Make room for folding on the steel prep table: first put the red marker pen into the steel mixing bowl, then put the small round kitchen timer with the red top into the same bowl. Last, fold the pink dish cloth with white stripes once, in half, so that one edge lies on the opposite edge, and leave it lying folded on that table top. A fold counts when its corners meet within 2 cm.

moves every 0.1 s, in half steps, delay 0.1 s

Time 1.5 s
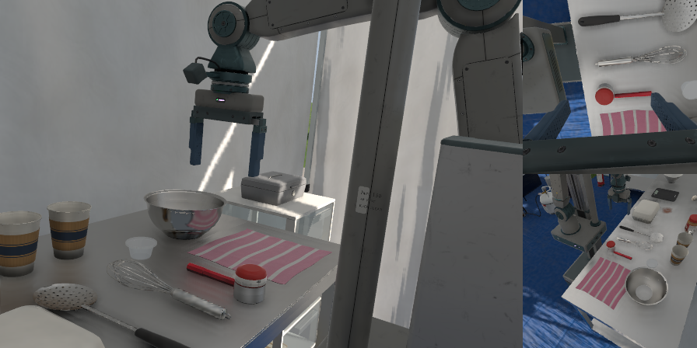C510 R487532433501600500413501548110e568460400

hold
R502502501500498500500
R501506503500494500495
R500512509500486500500
R501520514500478500496
R501528519500472500500
R503532520500468500495
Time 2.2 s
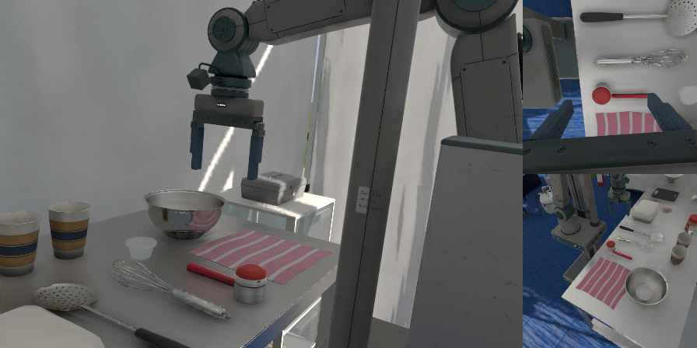C510 R487536435501600500407501537101e566461401

R502532522500466500500
R501532523500466500495
R502534522500466500500
R502534522500466500496
R502532522500466500500
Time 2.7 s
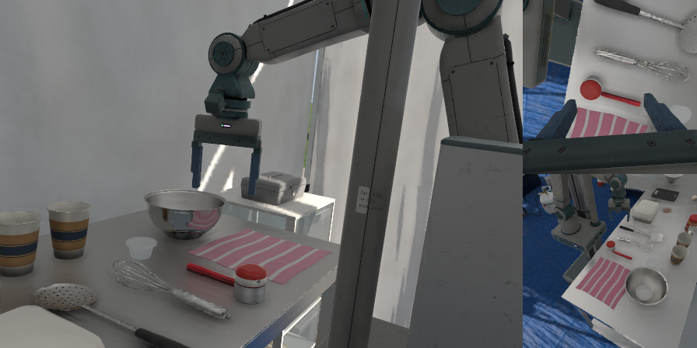C510 R488545441501600499400501506087e563462405

R502532522500466500495
R502532522502466501500
R504532523502466501496
R501532523500466500500
R501532523500466500495
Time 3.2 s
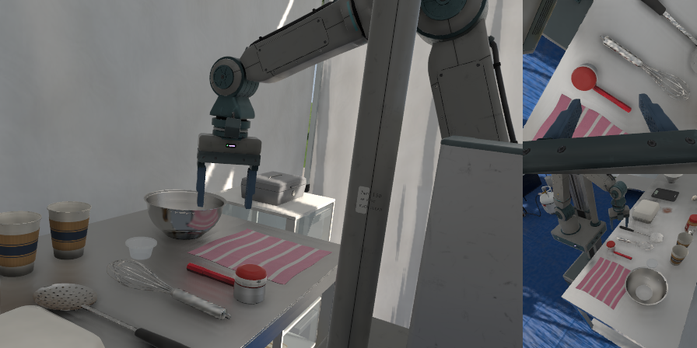C510 R488554447500600500403500474078e560463409

R502532522500466500500
R504532523500466500496
R503532524500466500500
R501532523500466500495
R501532523500466500500
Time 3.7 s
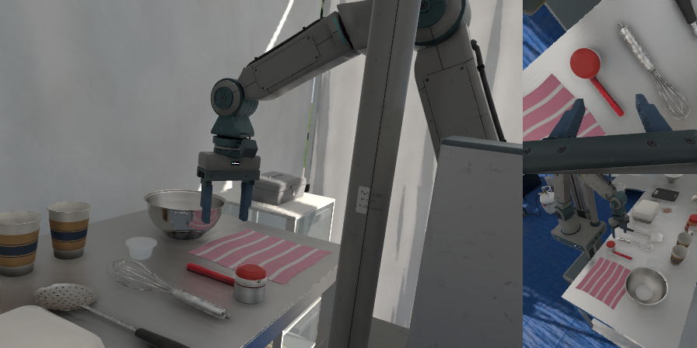C510 R489562452500600500415500447069e557465413

R503532524500466500495
R503532524500466500500
R503530524500466500497
R501528523500468500500
R501526523502470501500
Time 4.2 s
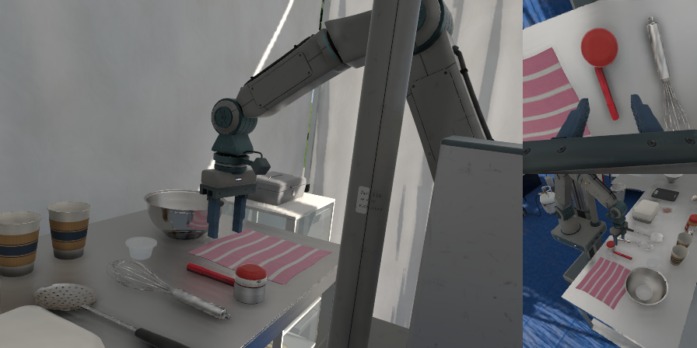C510 R489570459501600499436500423056e554468420

R502520517502476501500
R501512510500486500500
R502506505500494500500
R501502503500498500500
hold
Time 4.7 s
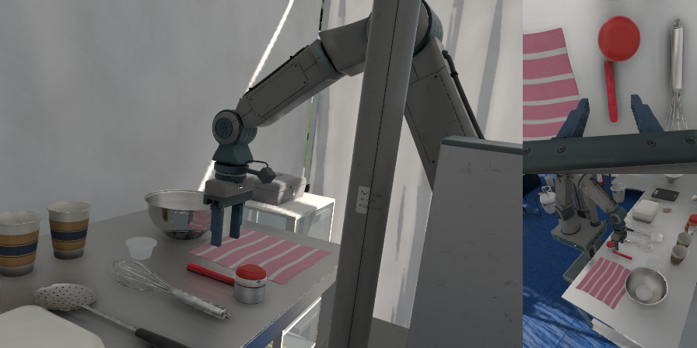C510 R489575463500600500451500413056e553470424

hold
R500502500
R497512501
R491526504e478510506
R482550508e465522518
R476570510
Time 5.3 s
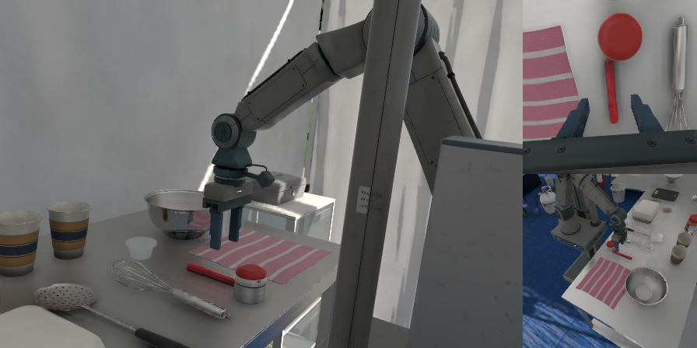C510 R488578463500600500451500413056e551471424

R484574509
R493562505
R498546499
R501530498
R500516500
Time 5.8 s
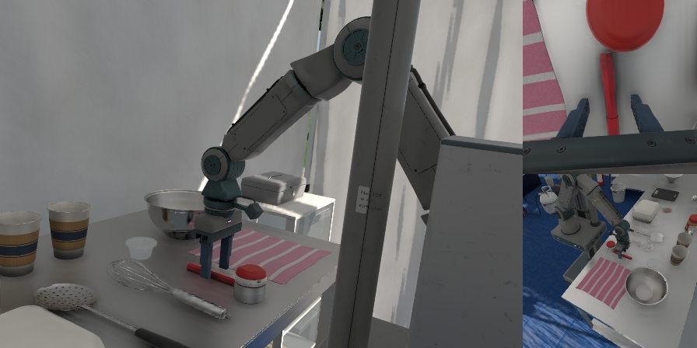C510 R485595465500600499451500413056e542479431

hold
hold
R503498499500500500492
hold
R500500500500500500492
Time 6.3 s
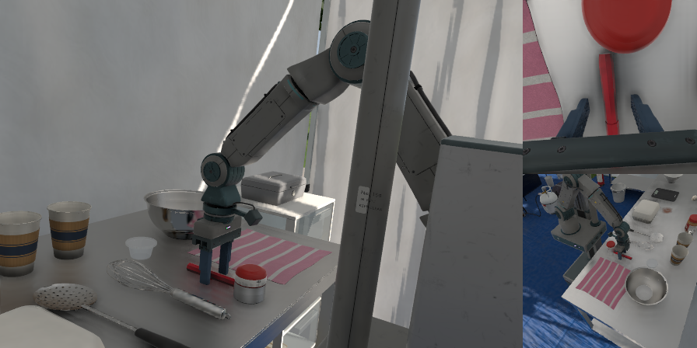C510 R485596465500600499451500413048e542479432

hold
R500500500500500500492
hold
R501500498500500500492
hold
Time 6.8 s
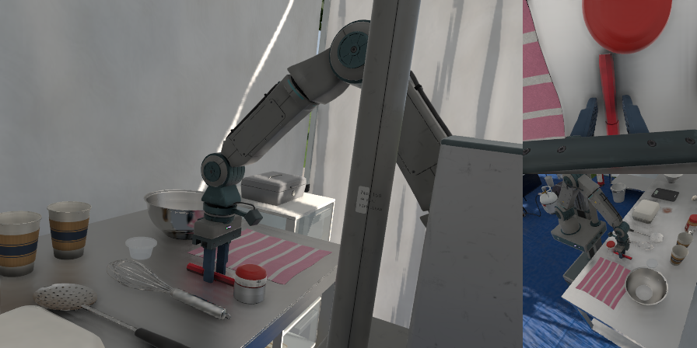C510 R485596465500600499451500413025e541479432

R500498500500500500492
hold
R500500500500500500493
hold
hold
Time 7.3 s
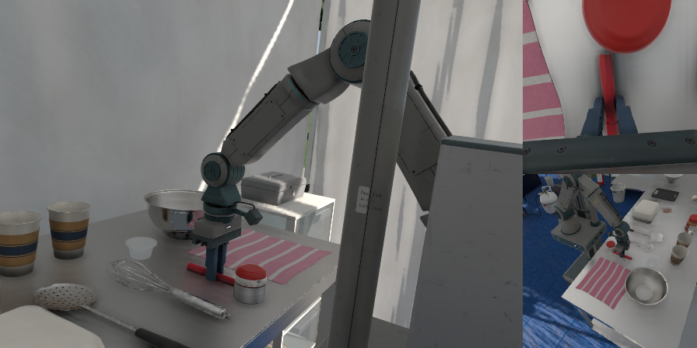C510 R485596465500600499451500413016e541479432

hold
R501488503500500500493
R500472504502502501500
R497444510
R494420515502500501500
R492404523504500502500
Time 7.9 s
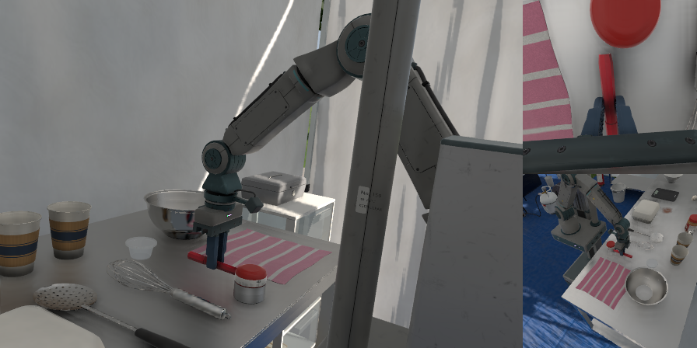C510 R484588466500600500451500413016e544477430

R490400531504502502500
R484408550507504504500
R476424573511506506500
R471448591514506508500
R468470601516508509500
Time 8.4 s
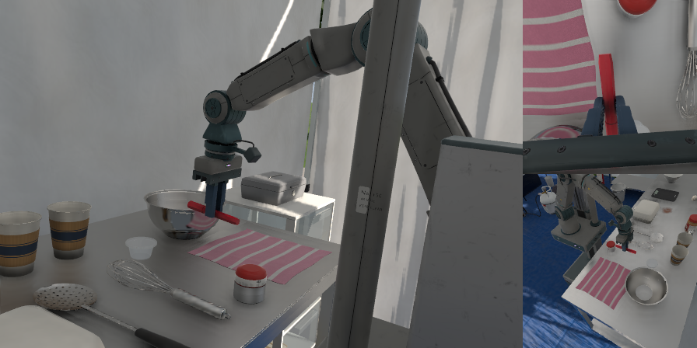C510 R478563483496600508447505415016e548474429

R467484607518508510500
R465488611518508510500
R463490610518506510500
R464494608518506510500
R465498606514506508500
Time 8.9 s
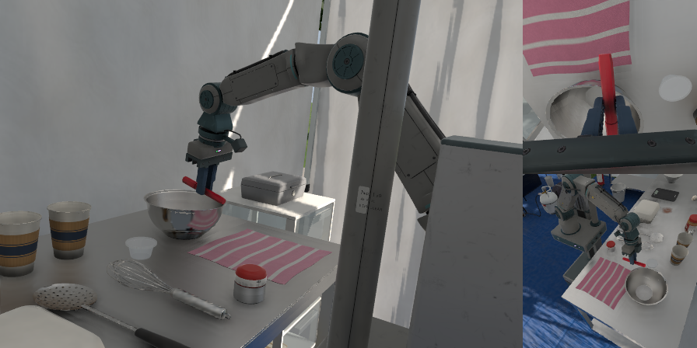C510 R469560512489597523441512420016e540486441

R466502604509504505500
R468508596
R472512585
R478508561
R486504538
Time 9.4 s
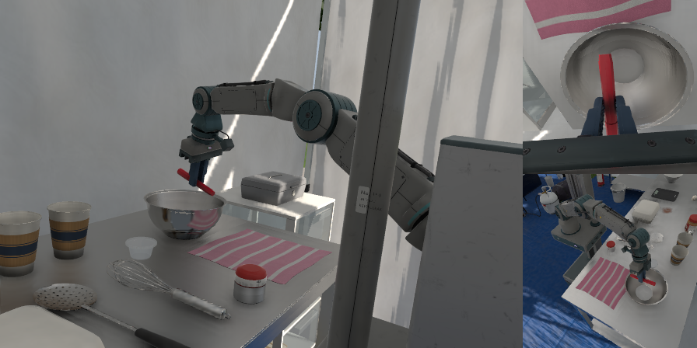C510 R461562536487596526439513422016e529512456

R493500517504500502500
R497500505
hold
hold
R499510502
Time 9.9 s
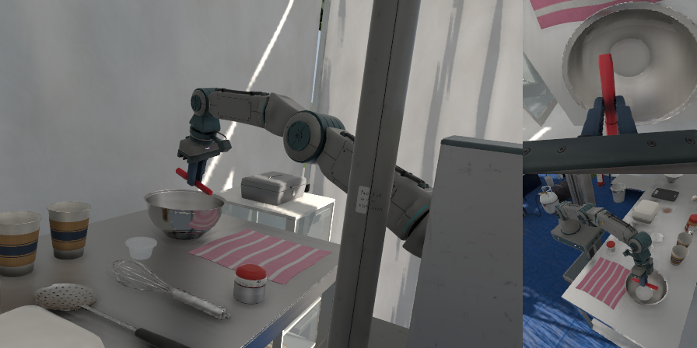C510 R460563538486595528439514422016e528516458

R499522502
R497546505
R493564508
R492574510
R493572508
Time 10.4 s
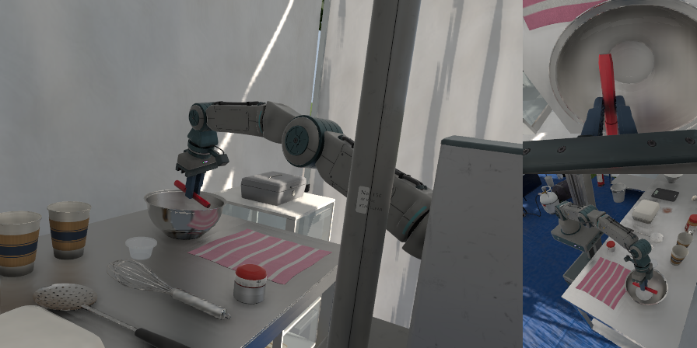C510 R459574539487595528439514422016e527519459

R494558506
R495544504
R496532503
R499524502
R499512502
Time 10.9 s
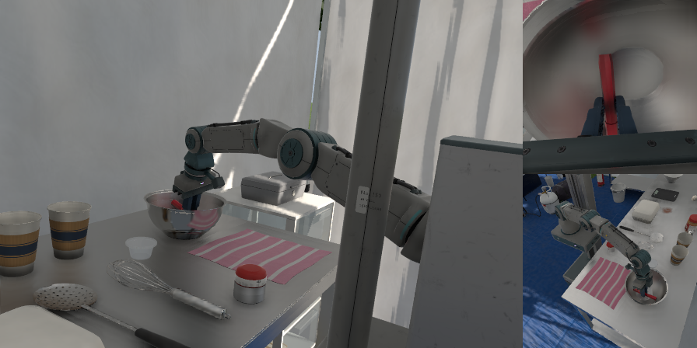C510 R457587541486595528439514422016e526525460

hold
hold
hold
hold
R501500498500500500518
hold
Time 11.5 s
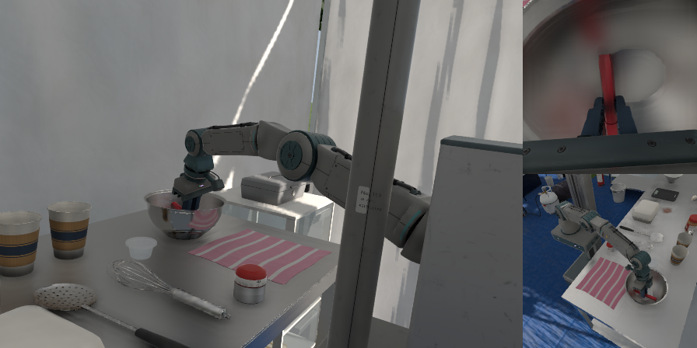C510 R457588541486595528439514422030e526526461

hold
hold
R500498500
R503486499
R504472497
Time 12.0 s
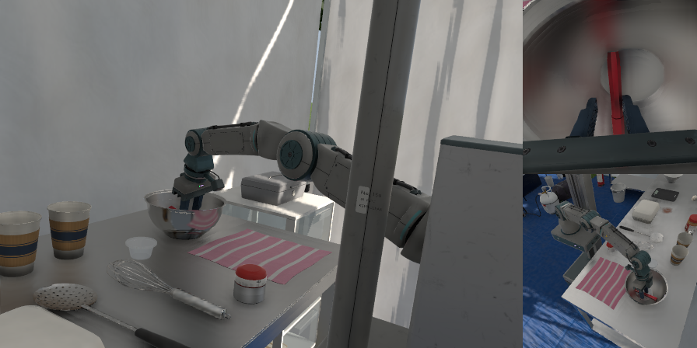C510 R458587541486595528439514422034e526525460

R506444494
R508422490
R508410489
R508414489
R507436492
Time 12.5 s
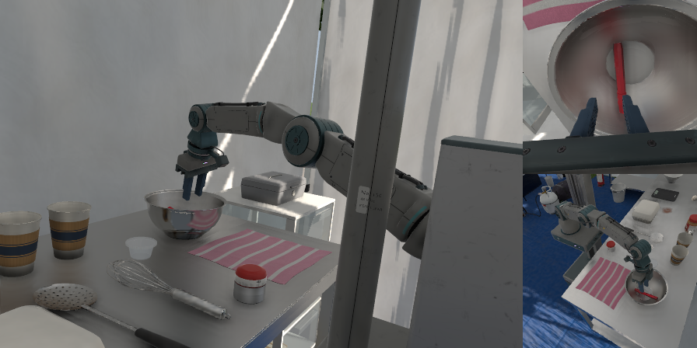C510 R459568539486595528439514422034e528517458

R506460494
R504482497
R500494500
hold
hold
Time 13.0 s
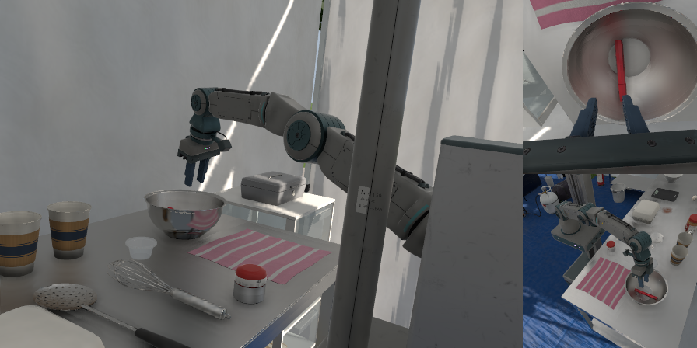C510 R460562538486595528439514422034e528516458

R506500489498500499503
R513500475498502499507
R524500456497504501500
R534502434496508500507
R542502418495510502500
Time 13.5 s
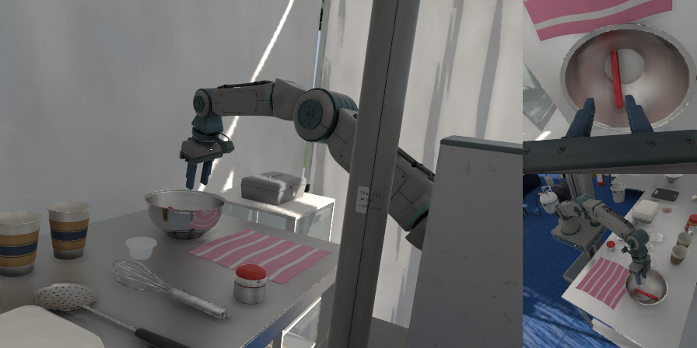C510 R463563531487596527437513423048e532506454

R546504407493508501507
R548506403493508501500e538420434
R546506404494510499507e533432436
R547506405492510498500e535440440
R548506403491510500506
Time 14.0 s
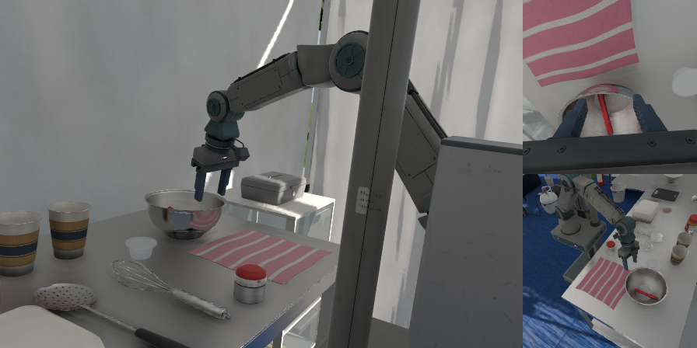C510 R477564504489597522430509429062e545479434

R547506405491510500500
R546504404494508499507
R547506405494508499500
R547508405491510500506
R545510406491510500500
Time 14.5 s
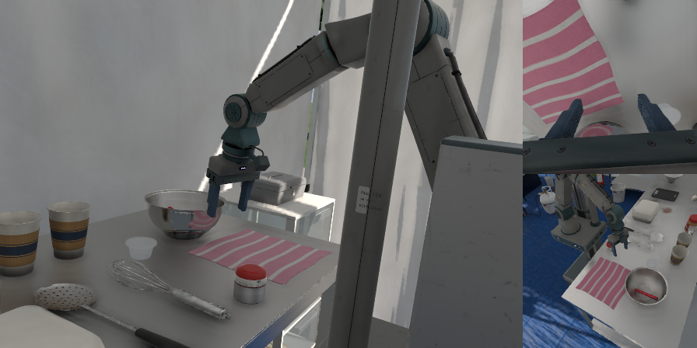C510 R490566478491598517424504435081e556467419

R545512406494510499507
R545516406494510499500
R544520408493508501506
R539522416493508501500
R536520426494508499500
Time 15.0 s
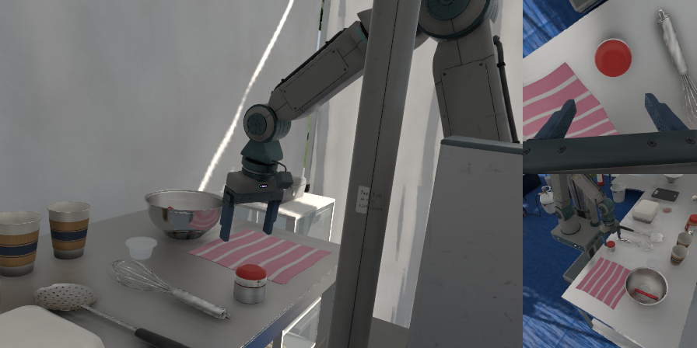C510 R502570453492599513419501441094e566461407

R526514448
R515508469496502500500
R506504485
hold
hold
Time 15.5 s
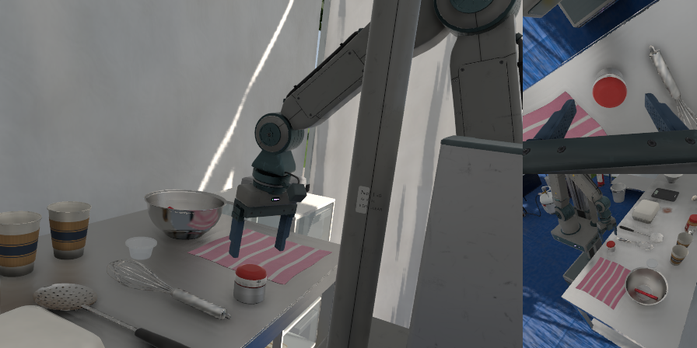C510 R506573445493599510418500443094e569460403

hold
R498512504
R496528507
R494550511
R493564512
R494566511
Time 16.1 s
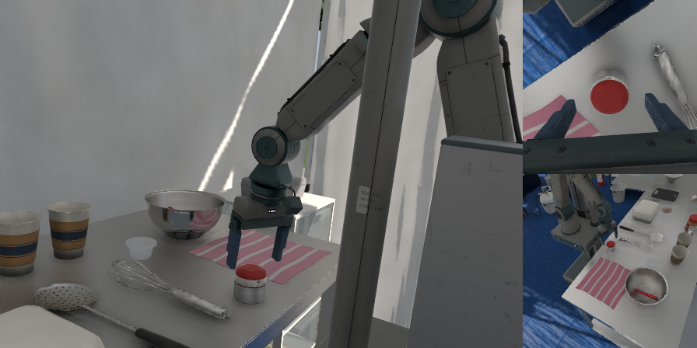C510 R504582447493599510418500443094e563463409

R496560507
R497544505
R498530504
R499514502
R500504500
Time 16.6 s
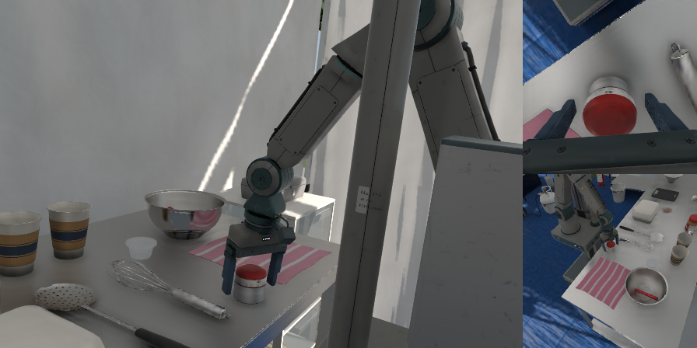C510 R504593449493599510418500443094e555466415

hold
R500500500501500498492
hold
hold
R500498500500500500492
hold
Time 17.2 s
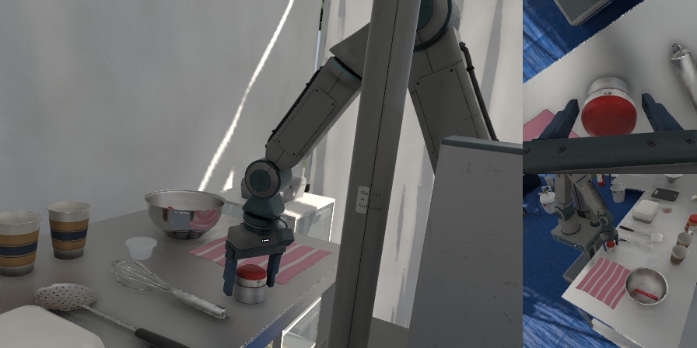C510 R503593449493599510418500443077e555466415

R500500500502500501492
hold
R501500498500500500492
hold
R500498500499500502492
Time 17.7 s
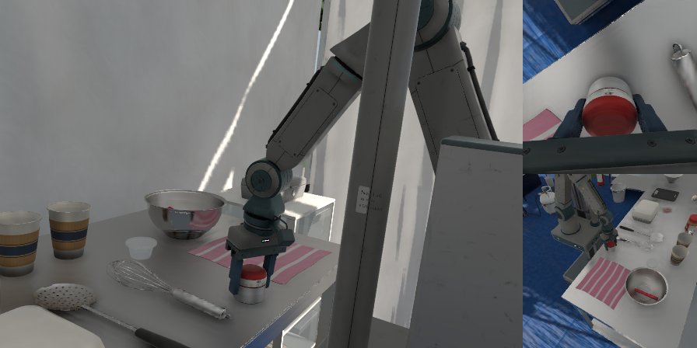C510 R503593449493599511418500443062e555466414

hold
hold
hold
hold
R499488502
R497470505500502500500
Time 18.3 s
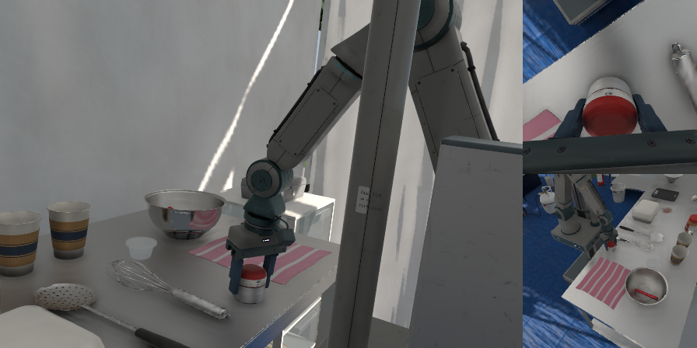C510 R503592449492599510418500443061e556466414

R495444509
R492420514500502500500
R489404521500504500500
R482400529500504500500
R471412545499508502500
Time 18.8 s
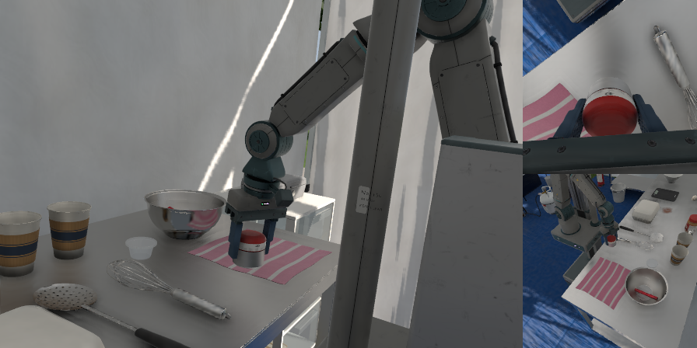C510 R501574453493599511416500445061e563462409

R462428566499510502500
R453454582498512504500
R447476589498514504500e449526547
R445492593500516504500
R443498592501514503500
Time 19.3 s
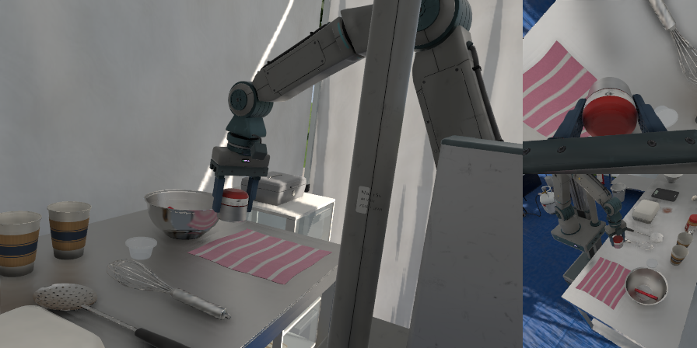C510 R487560475491599510410497456061e555467418

R445498593501514503500
R443498592500514504500
R442498594500514504500
R444500595500514504500
R445504593501512503500
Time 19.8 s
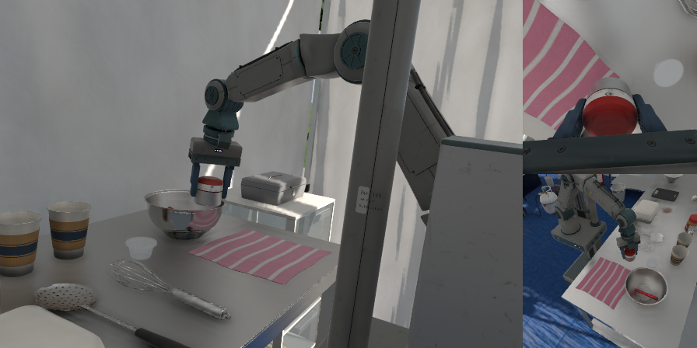C510 R473560497491599510406494467061e543478432

R444506590501506503500
R448506583
R454508575
R466506554
R477502533
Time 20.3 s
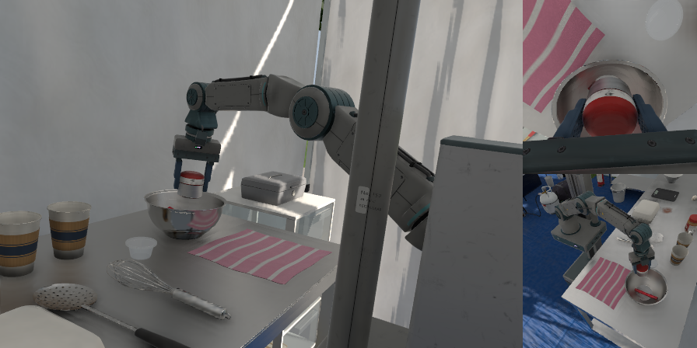C510 R459563521490599509404493471061e527510453

R490496515
hold
hold
hold
R500498500
hold
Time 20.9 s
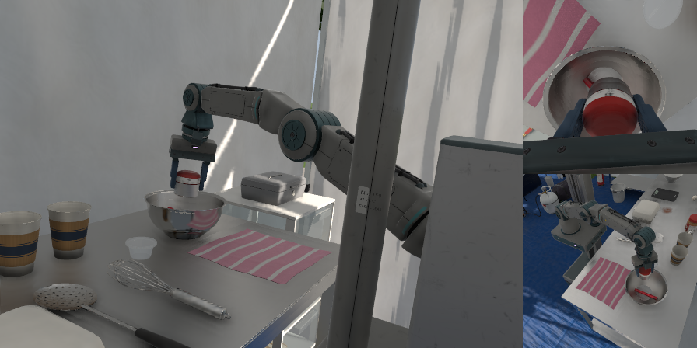C510 R458563523489599510404493471061e525515455

R499508502
R498520504
R494542506
R491560509
R491572509
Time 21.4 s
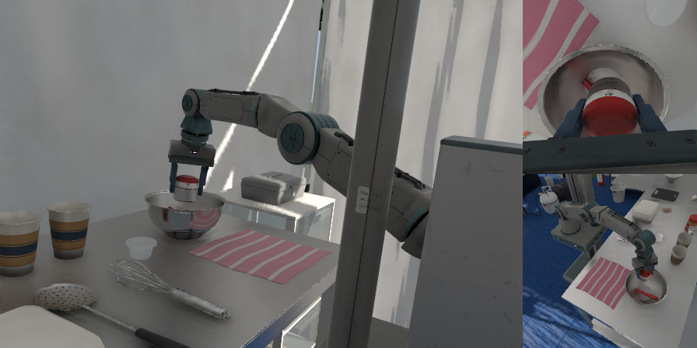C510 R457569524489599510404493471061e524519456

R491574509
R493560508
R494544506
R495530504
R496522503
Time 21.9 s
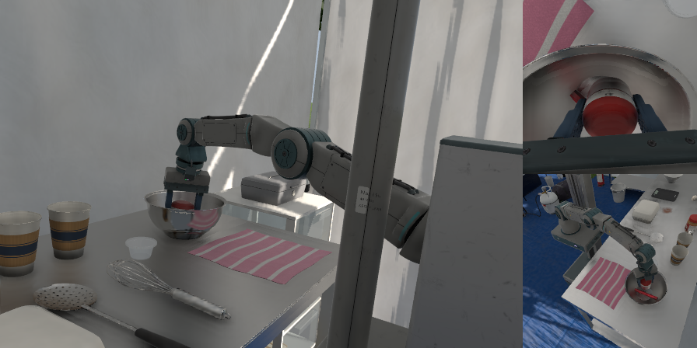C510 R454586526489599510404493471061e522526457

R499512502
R500504500
hold
hold
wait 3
R503496499
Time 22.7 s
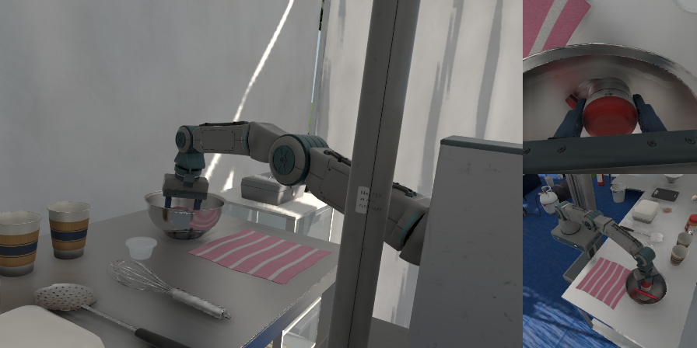C510 R454589526489599510404493471061e522527458

hold
hold
R500498500
hold
R500498500500500500515
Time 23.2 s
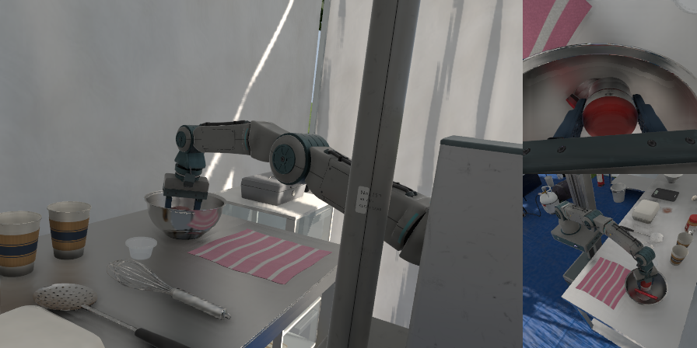C510 R454588526489599510404493471061e522527458

hold
R501500498
hold
R501494498
R504482497
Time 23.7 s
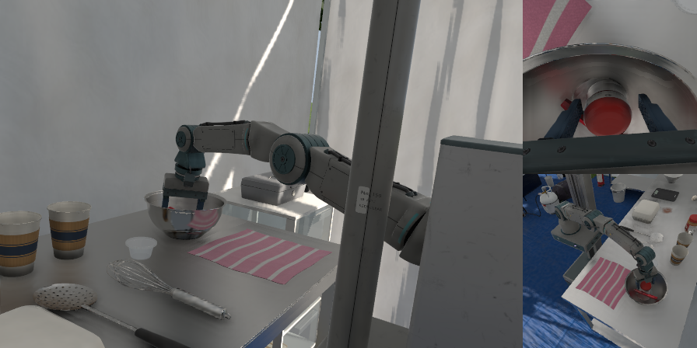C510 R454588526489599510404493471076e522527458

R506462494
R509434491
R511416488
R514410487
R511422488
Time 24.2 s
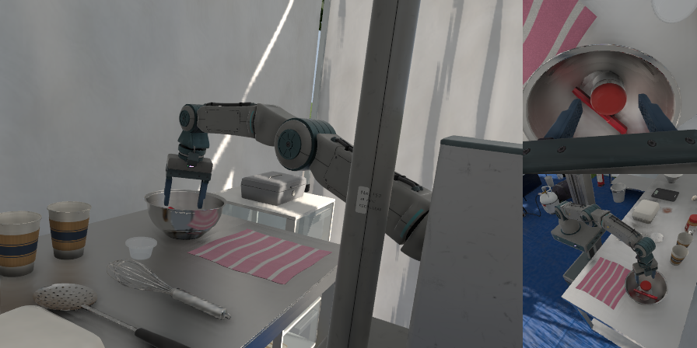C510 R456570524489599510404493471076e525517455

R509446491
R506470494
hold
R500498500
hold
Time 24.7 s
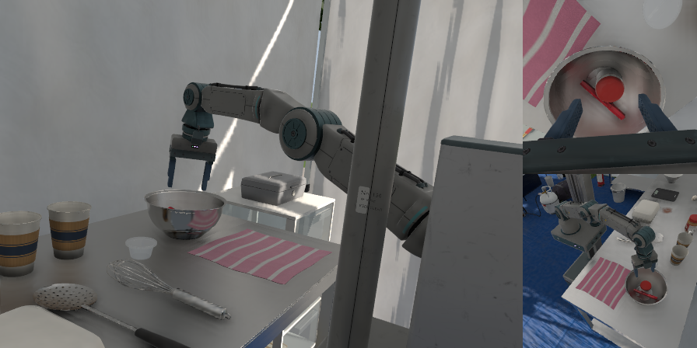C510 R458563523489599510404493471076e525515454

hold
hold
R511500501500498500500
R526500503501496498495
R553500504499490497500
R575502504497482496493
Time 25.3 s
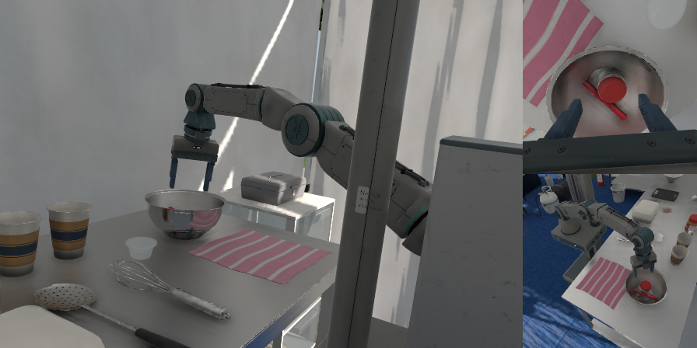C510 R460563523490599510405493470072e527511454

R593504505497478496500
R602504505497478496495
R606504506498476495500
R605504507498476495495
R605504507498476495500
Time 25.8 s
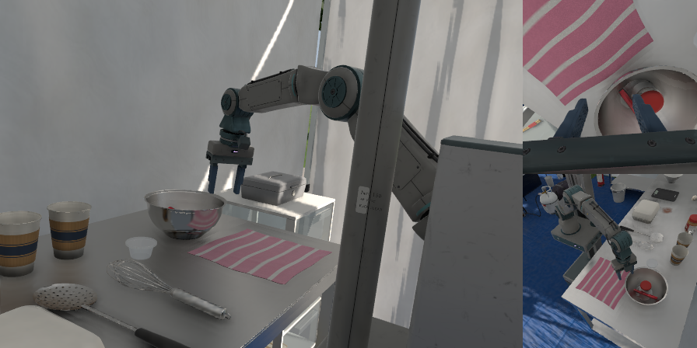C510 R487564525492599506414496450055e547491452

R605506507498476495495
R606510506497476494500
R604514506497476494494
R604520506497476496500
R602526505497476496495
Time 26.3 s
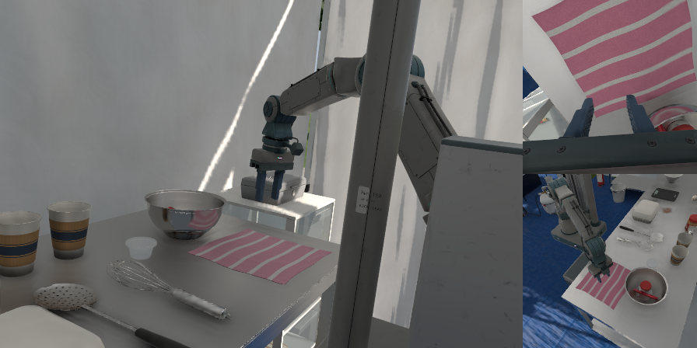C510 R515567527495600503427499432045e562483451

R599534506497476494500e535492503
R595540506497476494496
R584542505498478495500
R575538504500480496500
R553528504499486497500
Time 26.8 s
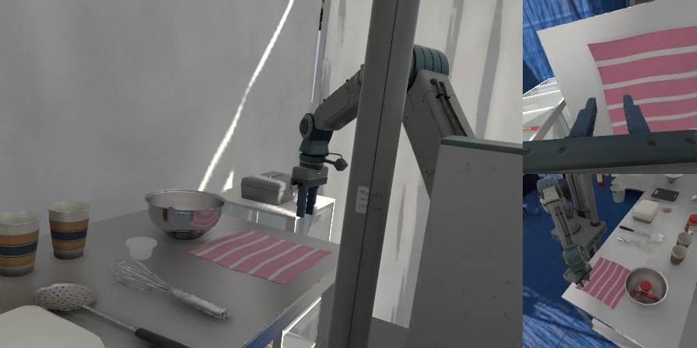C510 R538576528499600501442500418036e569482453

R530518503498492499500
R513510500
hold
R498500499501500498500
hold
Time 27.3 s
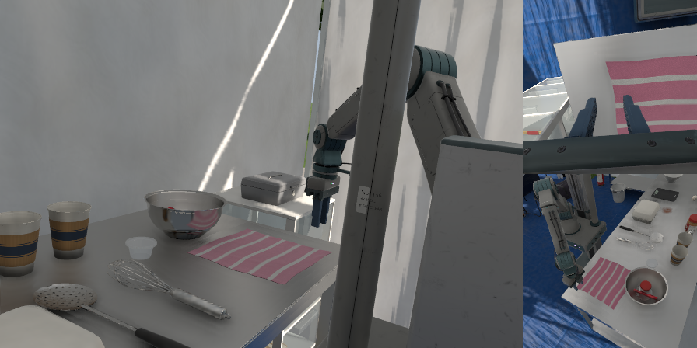C510 R546580529500600500448500414036e573483454

R500498500
hold
hold
R497512496
R496526495
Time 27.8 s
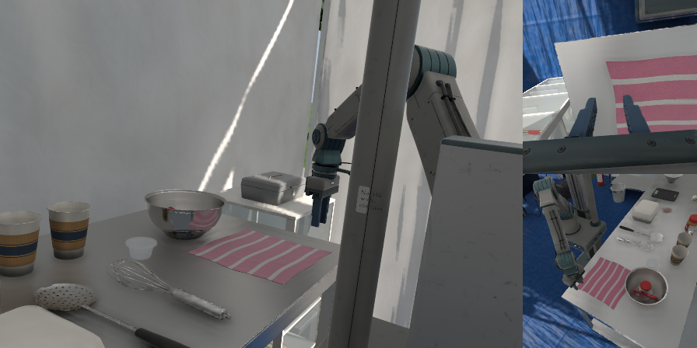C510 R546580529500600500448500414036e572483454

R491544491
R491558488
R493556492500498500500
R497546496
R498532499
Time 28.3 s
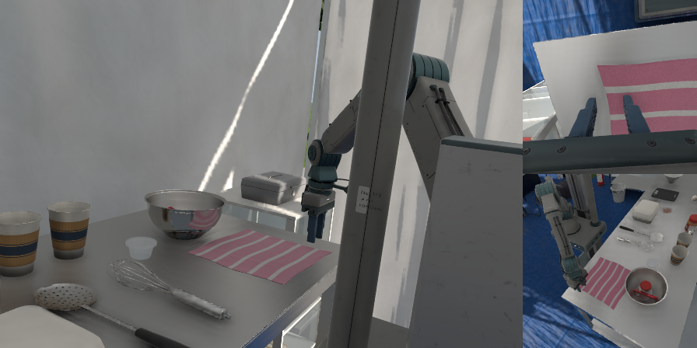C510 R544592527500600500449500414036e571486457

R498522499
R497510496
R497504494500500500492
R496502491
R494502490500500500492
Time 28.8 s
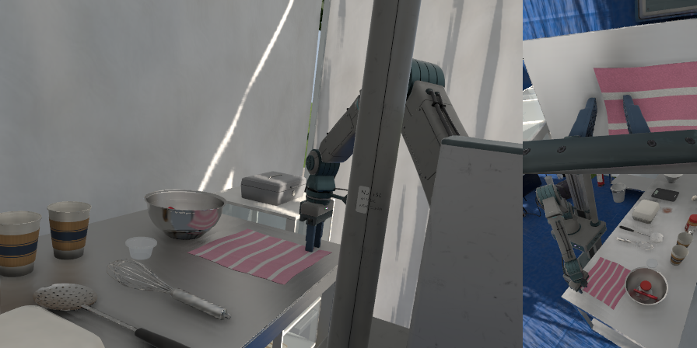C510 R543597526500600500449500414027e570487459

R494502490500500500492
R496502491500500500492
R497502494500500500492
R499502497500500500494
R499502497500500500496
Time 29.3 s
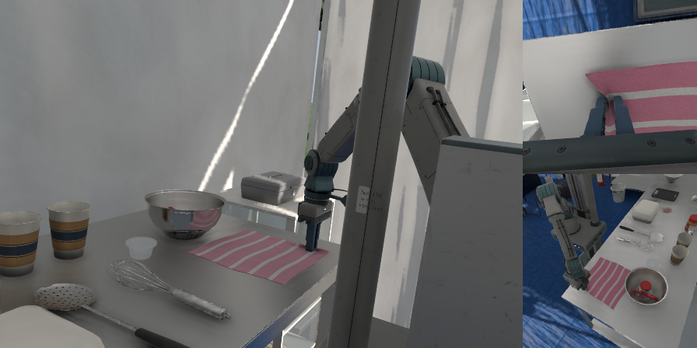C510 R542597524500600500449500414011e570487458

R501502498500500500497
R501502498500500500497
hold
R500502500
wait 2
R499496497504500497500
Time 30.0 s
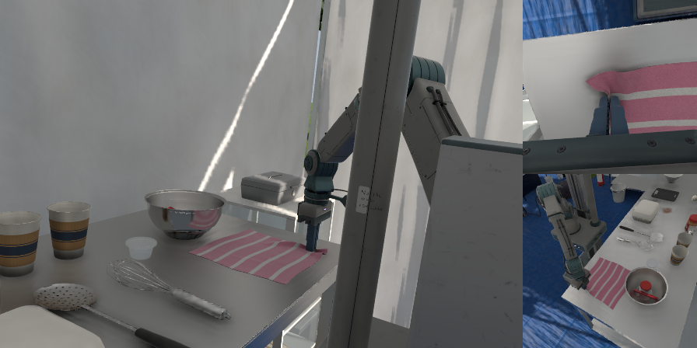C510 R542597523500600500449500414002e569486458

R495488493507500495500
R491472484514500492500
R489460478520500488500
R482450470526500487500
R479446463526500485500
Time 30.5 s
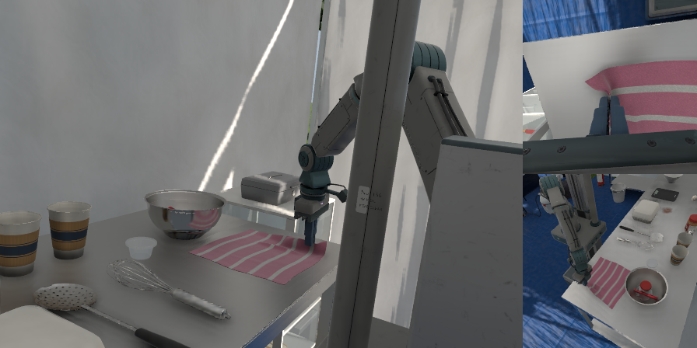C510 R539589519508599515450517415002e564478446

R475444454526500482500
R470444450525502484500
R469450444525502484500
R466458441524500486500
R463478434517500489500
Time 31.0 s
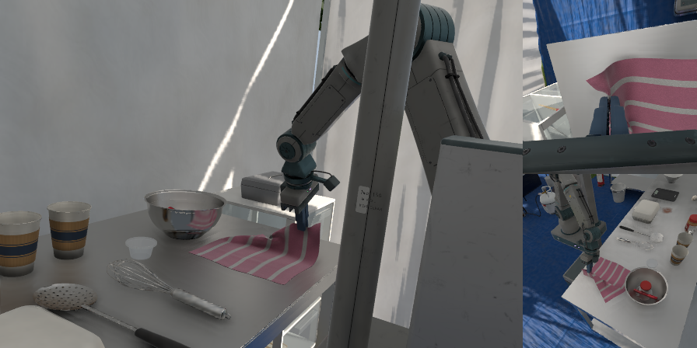C510 R532577506521591535453541422002e558470429

R460496431510500494500
R462514432505500496500
R466528438504502497500
R468538446
R473544453501500498500
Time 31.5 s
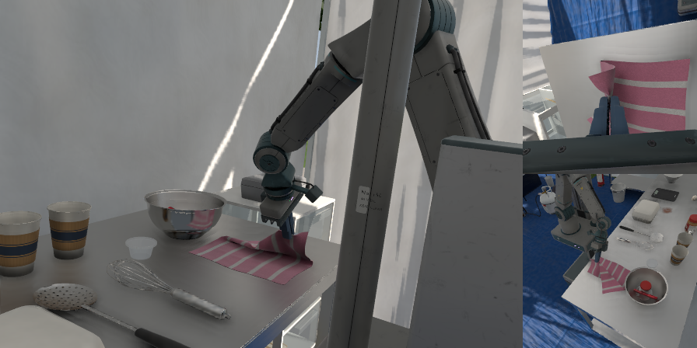C510 R522580488525587543455550426002e552468417

R480546462
R483546468e464516494
R486540476
R489534483
R493530487
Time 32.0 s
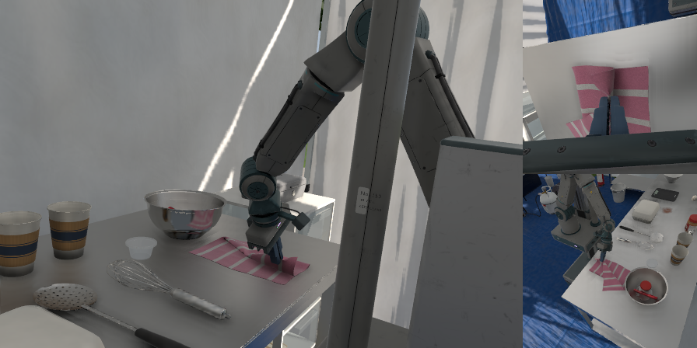C510 R518590480526586543456550426002e544471416

R496524491
R497512494
hold
R500500500
hold
hold
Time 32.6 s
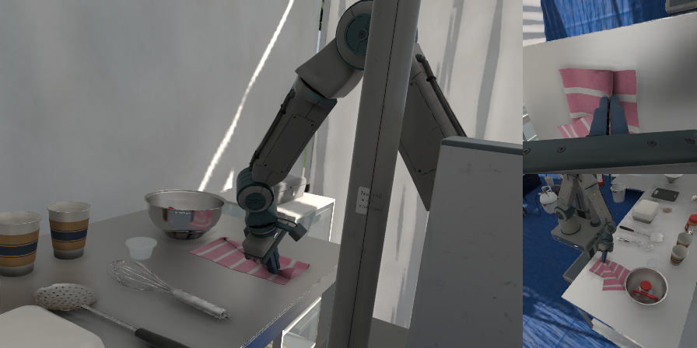C510 R517594478526586543456550426002e541473417

hold
R504496505500500500511
R507494508500500500523
R508492511
R506490510
R502484501
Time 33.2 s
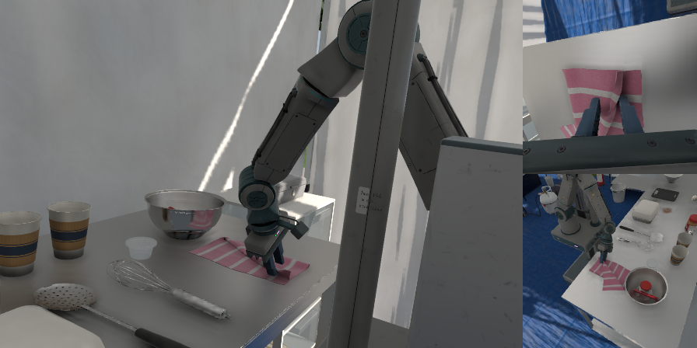C510 R518593480526587543456550426025e542473417

R495476493
R489460487
R487448491499502502500
R492454498497510505500
R495466509495520509503
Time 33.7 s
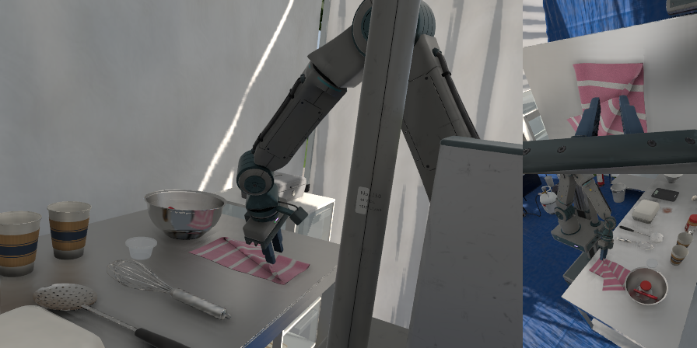C510 R516583478526587542454549426025e549469414

R497472521493528512500
R499474531492532514500
R500476537491532516500
R500482538493532517500
R499488540494532515500
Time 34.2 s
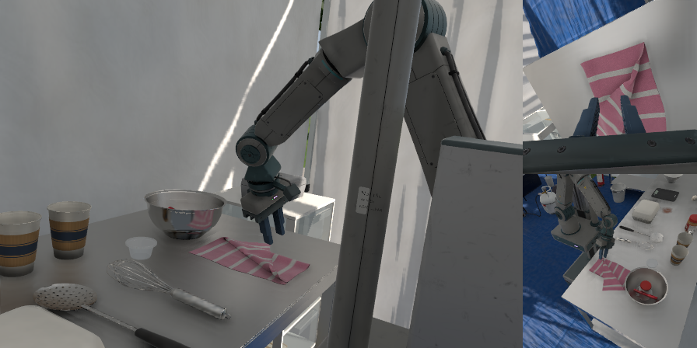C510 R515576485524593529430538439028e551469419

R498492542492532514503
R499500543492532514500
R500506546494530515500
R498508545492530514500
R497510546492532514500
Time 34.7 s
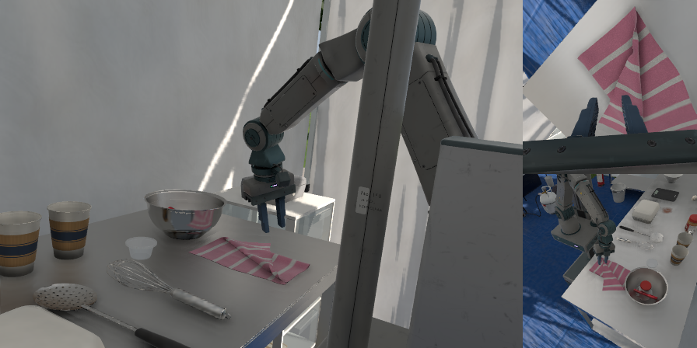C510 R515576497518597516411523461031e550474429

R497510546494532515500
R498510545493532517500
R497510546493532517503
R497510546492530514500
R498510542493528512500
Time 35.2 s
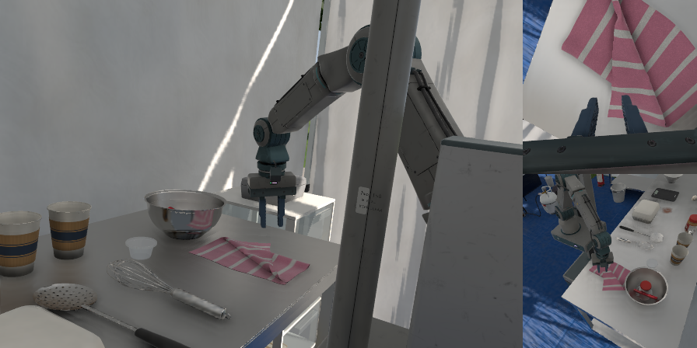C510 R514579510508600505401508489034e549480441

R498508538495526513500
R496506528497520510500
R498502517497512505500
R499502506
hold
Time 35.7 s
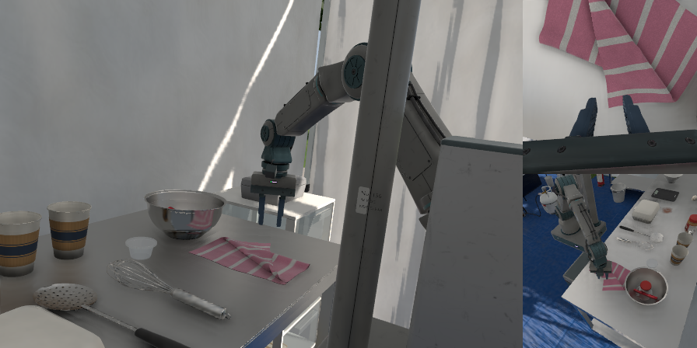C510 R513580517500600500400500507034e550485447

hold
hold
R500510500
R500524500
R500546500
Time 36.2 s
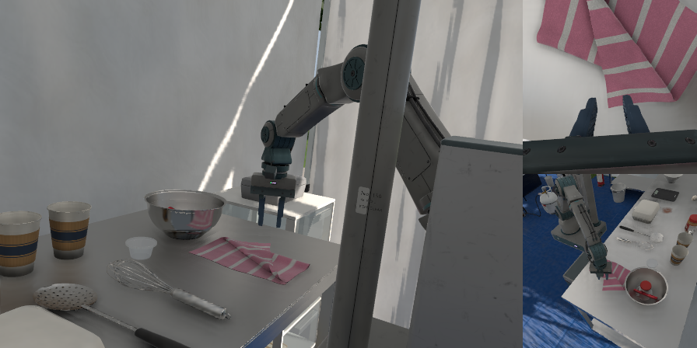C510 R513582517500600500400500506034e550485447

R500560500500498500500
R500556500
R500544500
R503530499e488510505
R500520500
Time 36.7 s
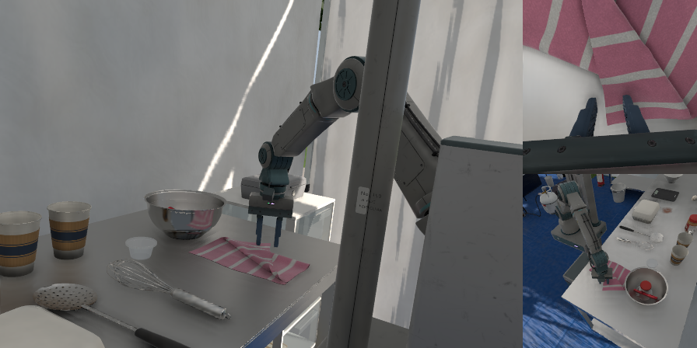C510 R513595517500600500400500505034e547489451

R496510500
R491504500502500501492
R488500500
R488500500500500500492
R490500501
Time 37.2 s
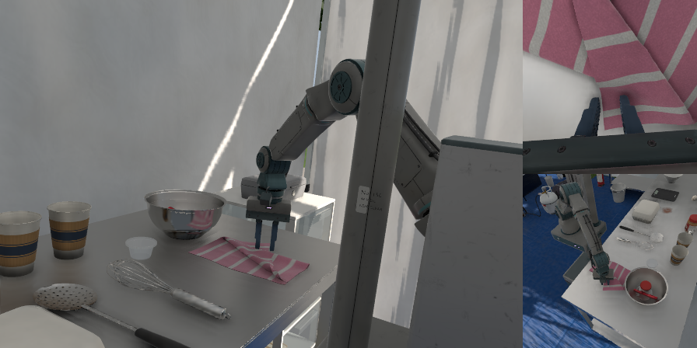C510 R511597517500600500400500506018e545491451

R491500500500500500492
R494500499
R497500501500500500496
hold
R500500500500500500497
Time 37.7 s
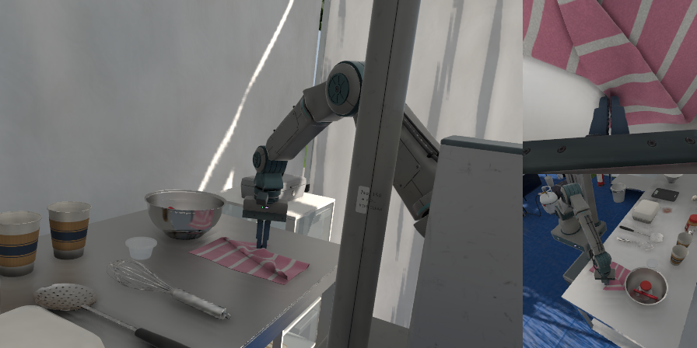C510 R509597518500600500400500506003e544492451

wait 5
R500502500
hold
hold
R498498499499498497500
R496492495500498491500
R490484492500494484500
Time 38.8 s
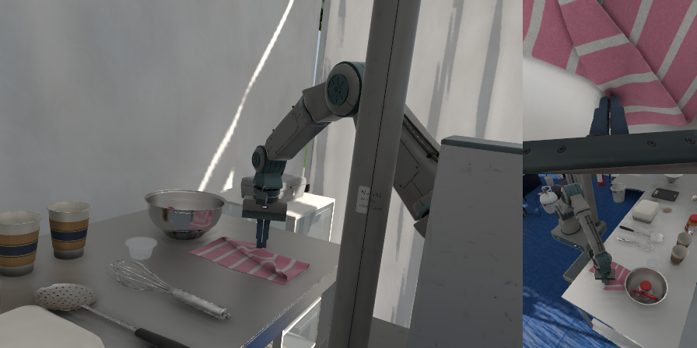C510 R509596517503600500400503505002e543492451

R486476488499490477500
R484472484499488472500
R480472482500486470500
R480474482503480474500
R481476485504474480500
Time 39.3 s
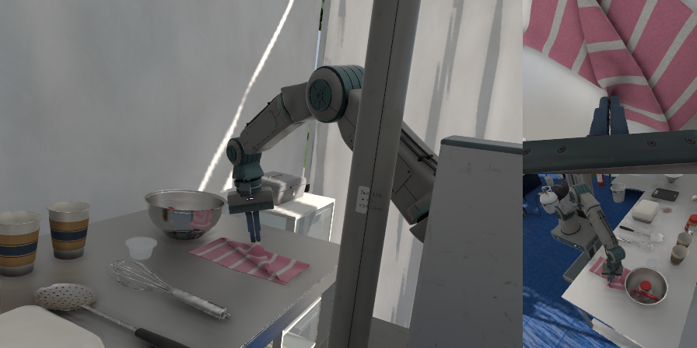C510 R504590513526597503404526492002e533495446

R481478485505472482500
R479480484506470485500
R477482483506468485500
R477482483504468484500
R477486483504470484500
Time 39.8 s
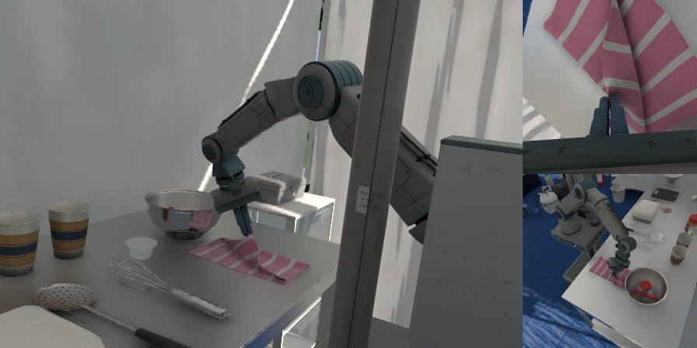C510 R499585509536592515413539470002e529494440

R476488485505470487500
R477490483505468487500
R475494484504468489500
R475502484501468494500
R472508485501466498500
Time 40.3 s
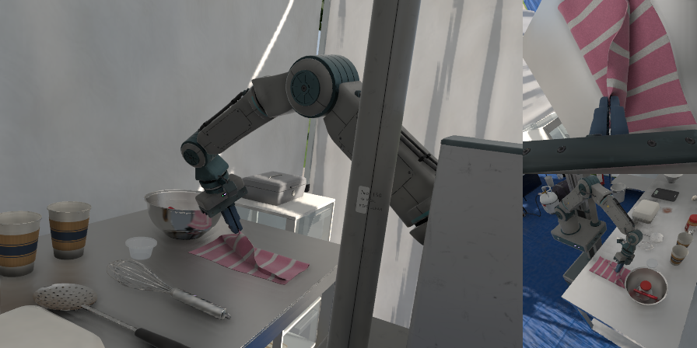C510 R492583505540587530430550448002e525492433

R475512484500464500500
R472514485500466500500
R474514488500468500500
R476516489500470500500
R479518489500480500500
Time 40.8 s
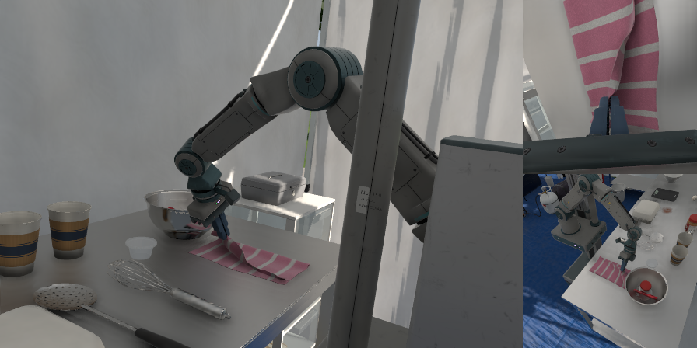C510 R485586501529587541450550429002e525490429

R479520489500488500500
R479526489
R478528490
R481524492
R485520494
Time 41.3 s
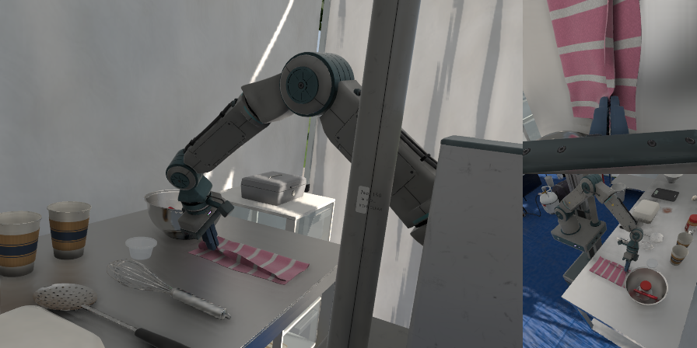C510 R480593498526587543456550426002e522492428

hold
R498504499
hold
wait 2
R503496504500500500511
R507492508500500500524
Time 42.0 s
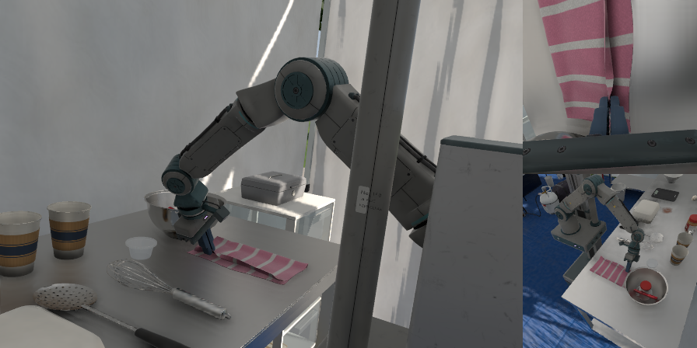C510 R478595498526587543456550426002e521494428

R508490511
R506490510
R502484501
R496476491
R493460480
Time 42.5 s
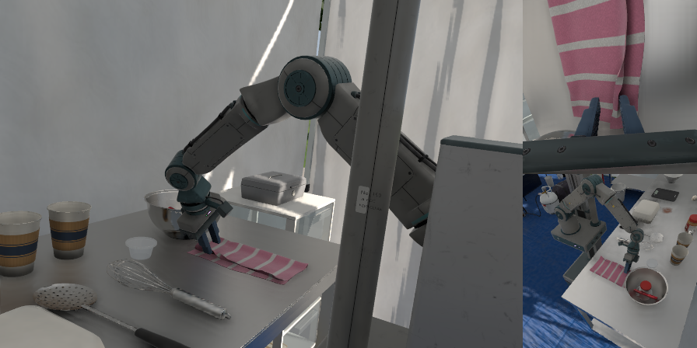C510 R479591500526587543456550426026e522492428

R496450475499500502513
R506446472490500506500
R519446469481500510520
R532444470474500515500
R539442466472500519515
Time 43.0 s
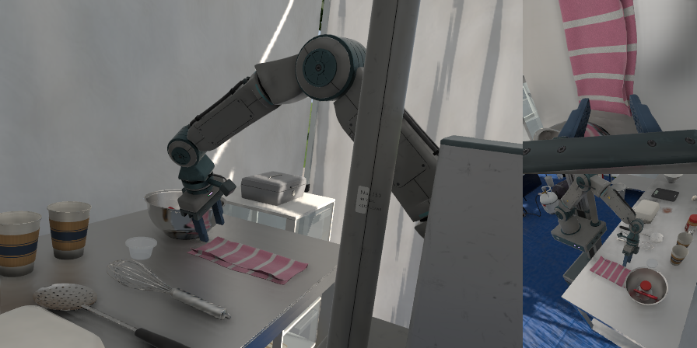C510 R481578492521591535453541421060e534481426

R541444467472500519500
R537450470474500515505
R528464479481500510500
R517476486487500507500
R508490493
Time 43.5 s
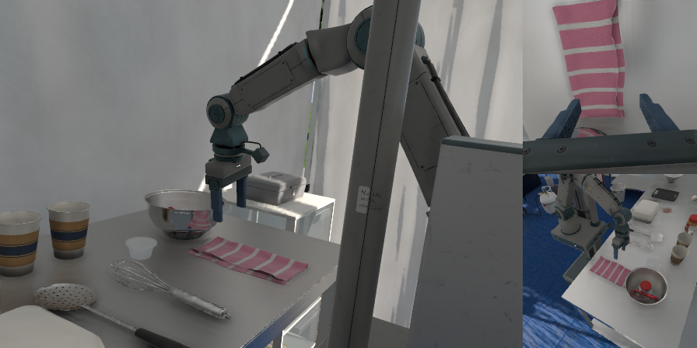C510 R489566486508598515450517415080e547473426

hold
hold
hold
hold
hold
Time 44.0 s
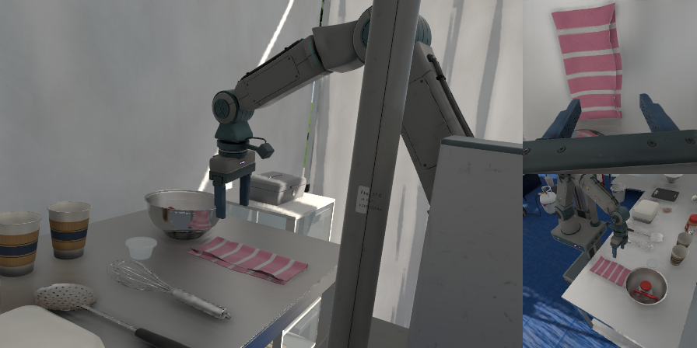C510 R490564485507599512450514415080e549472426

hold
hold
hold
hold
hold
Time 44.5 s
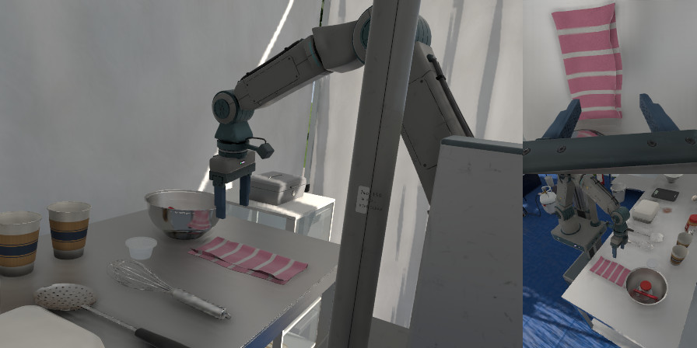C510 R490565485507599512450514415080e549472426

done
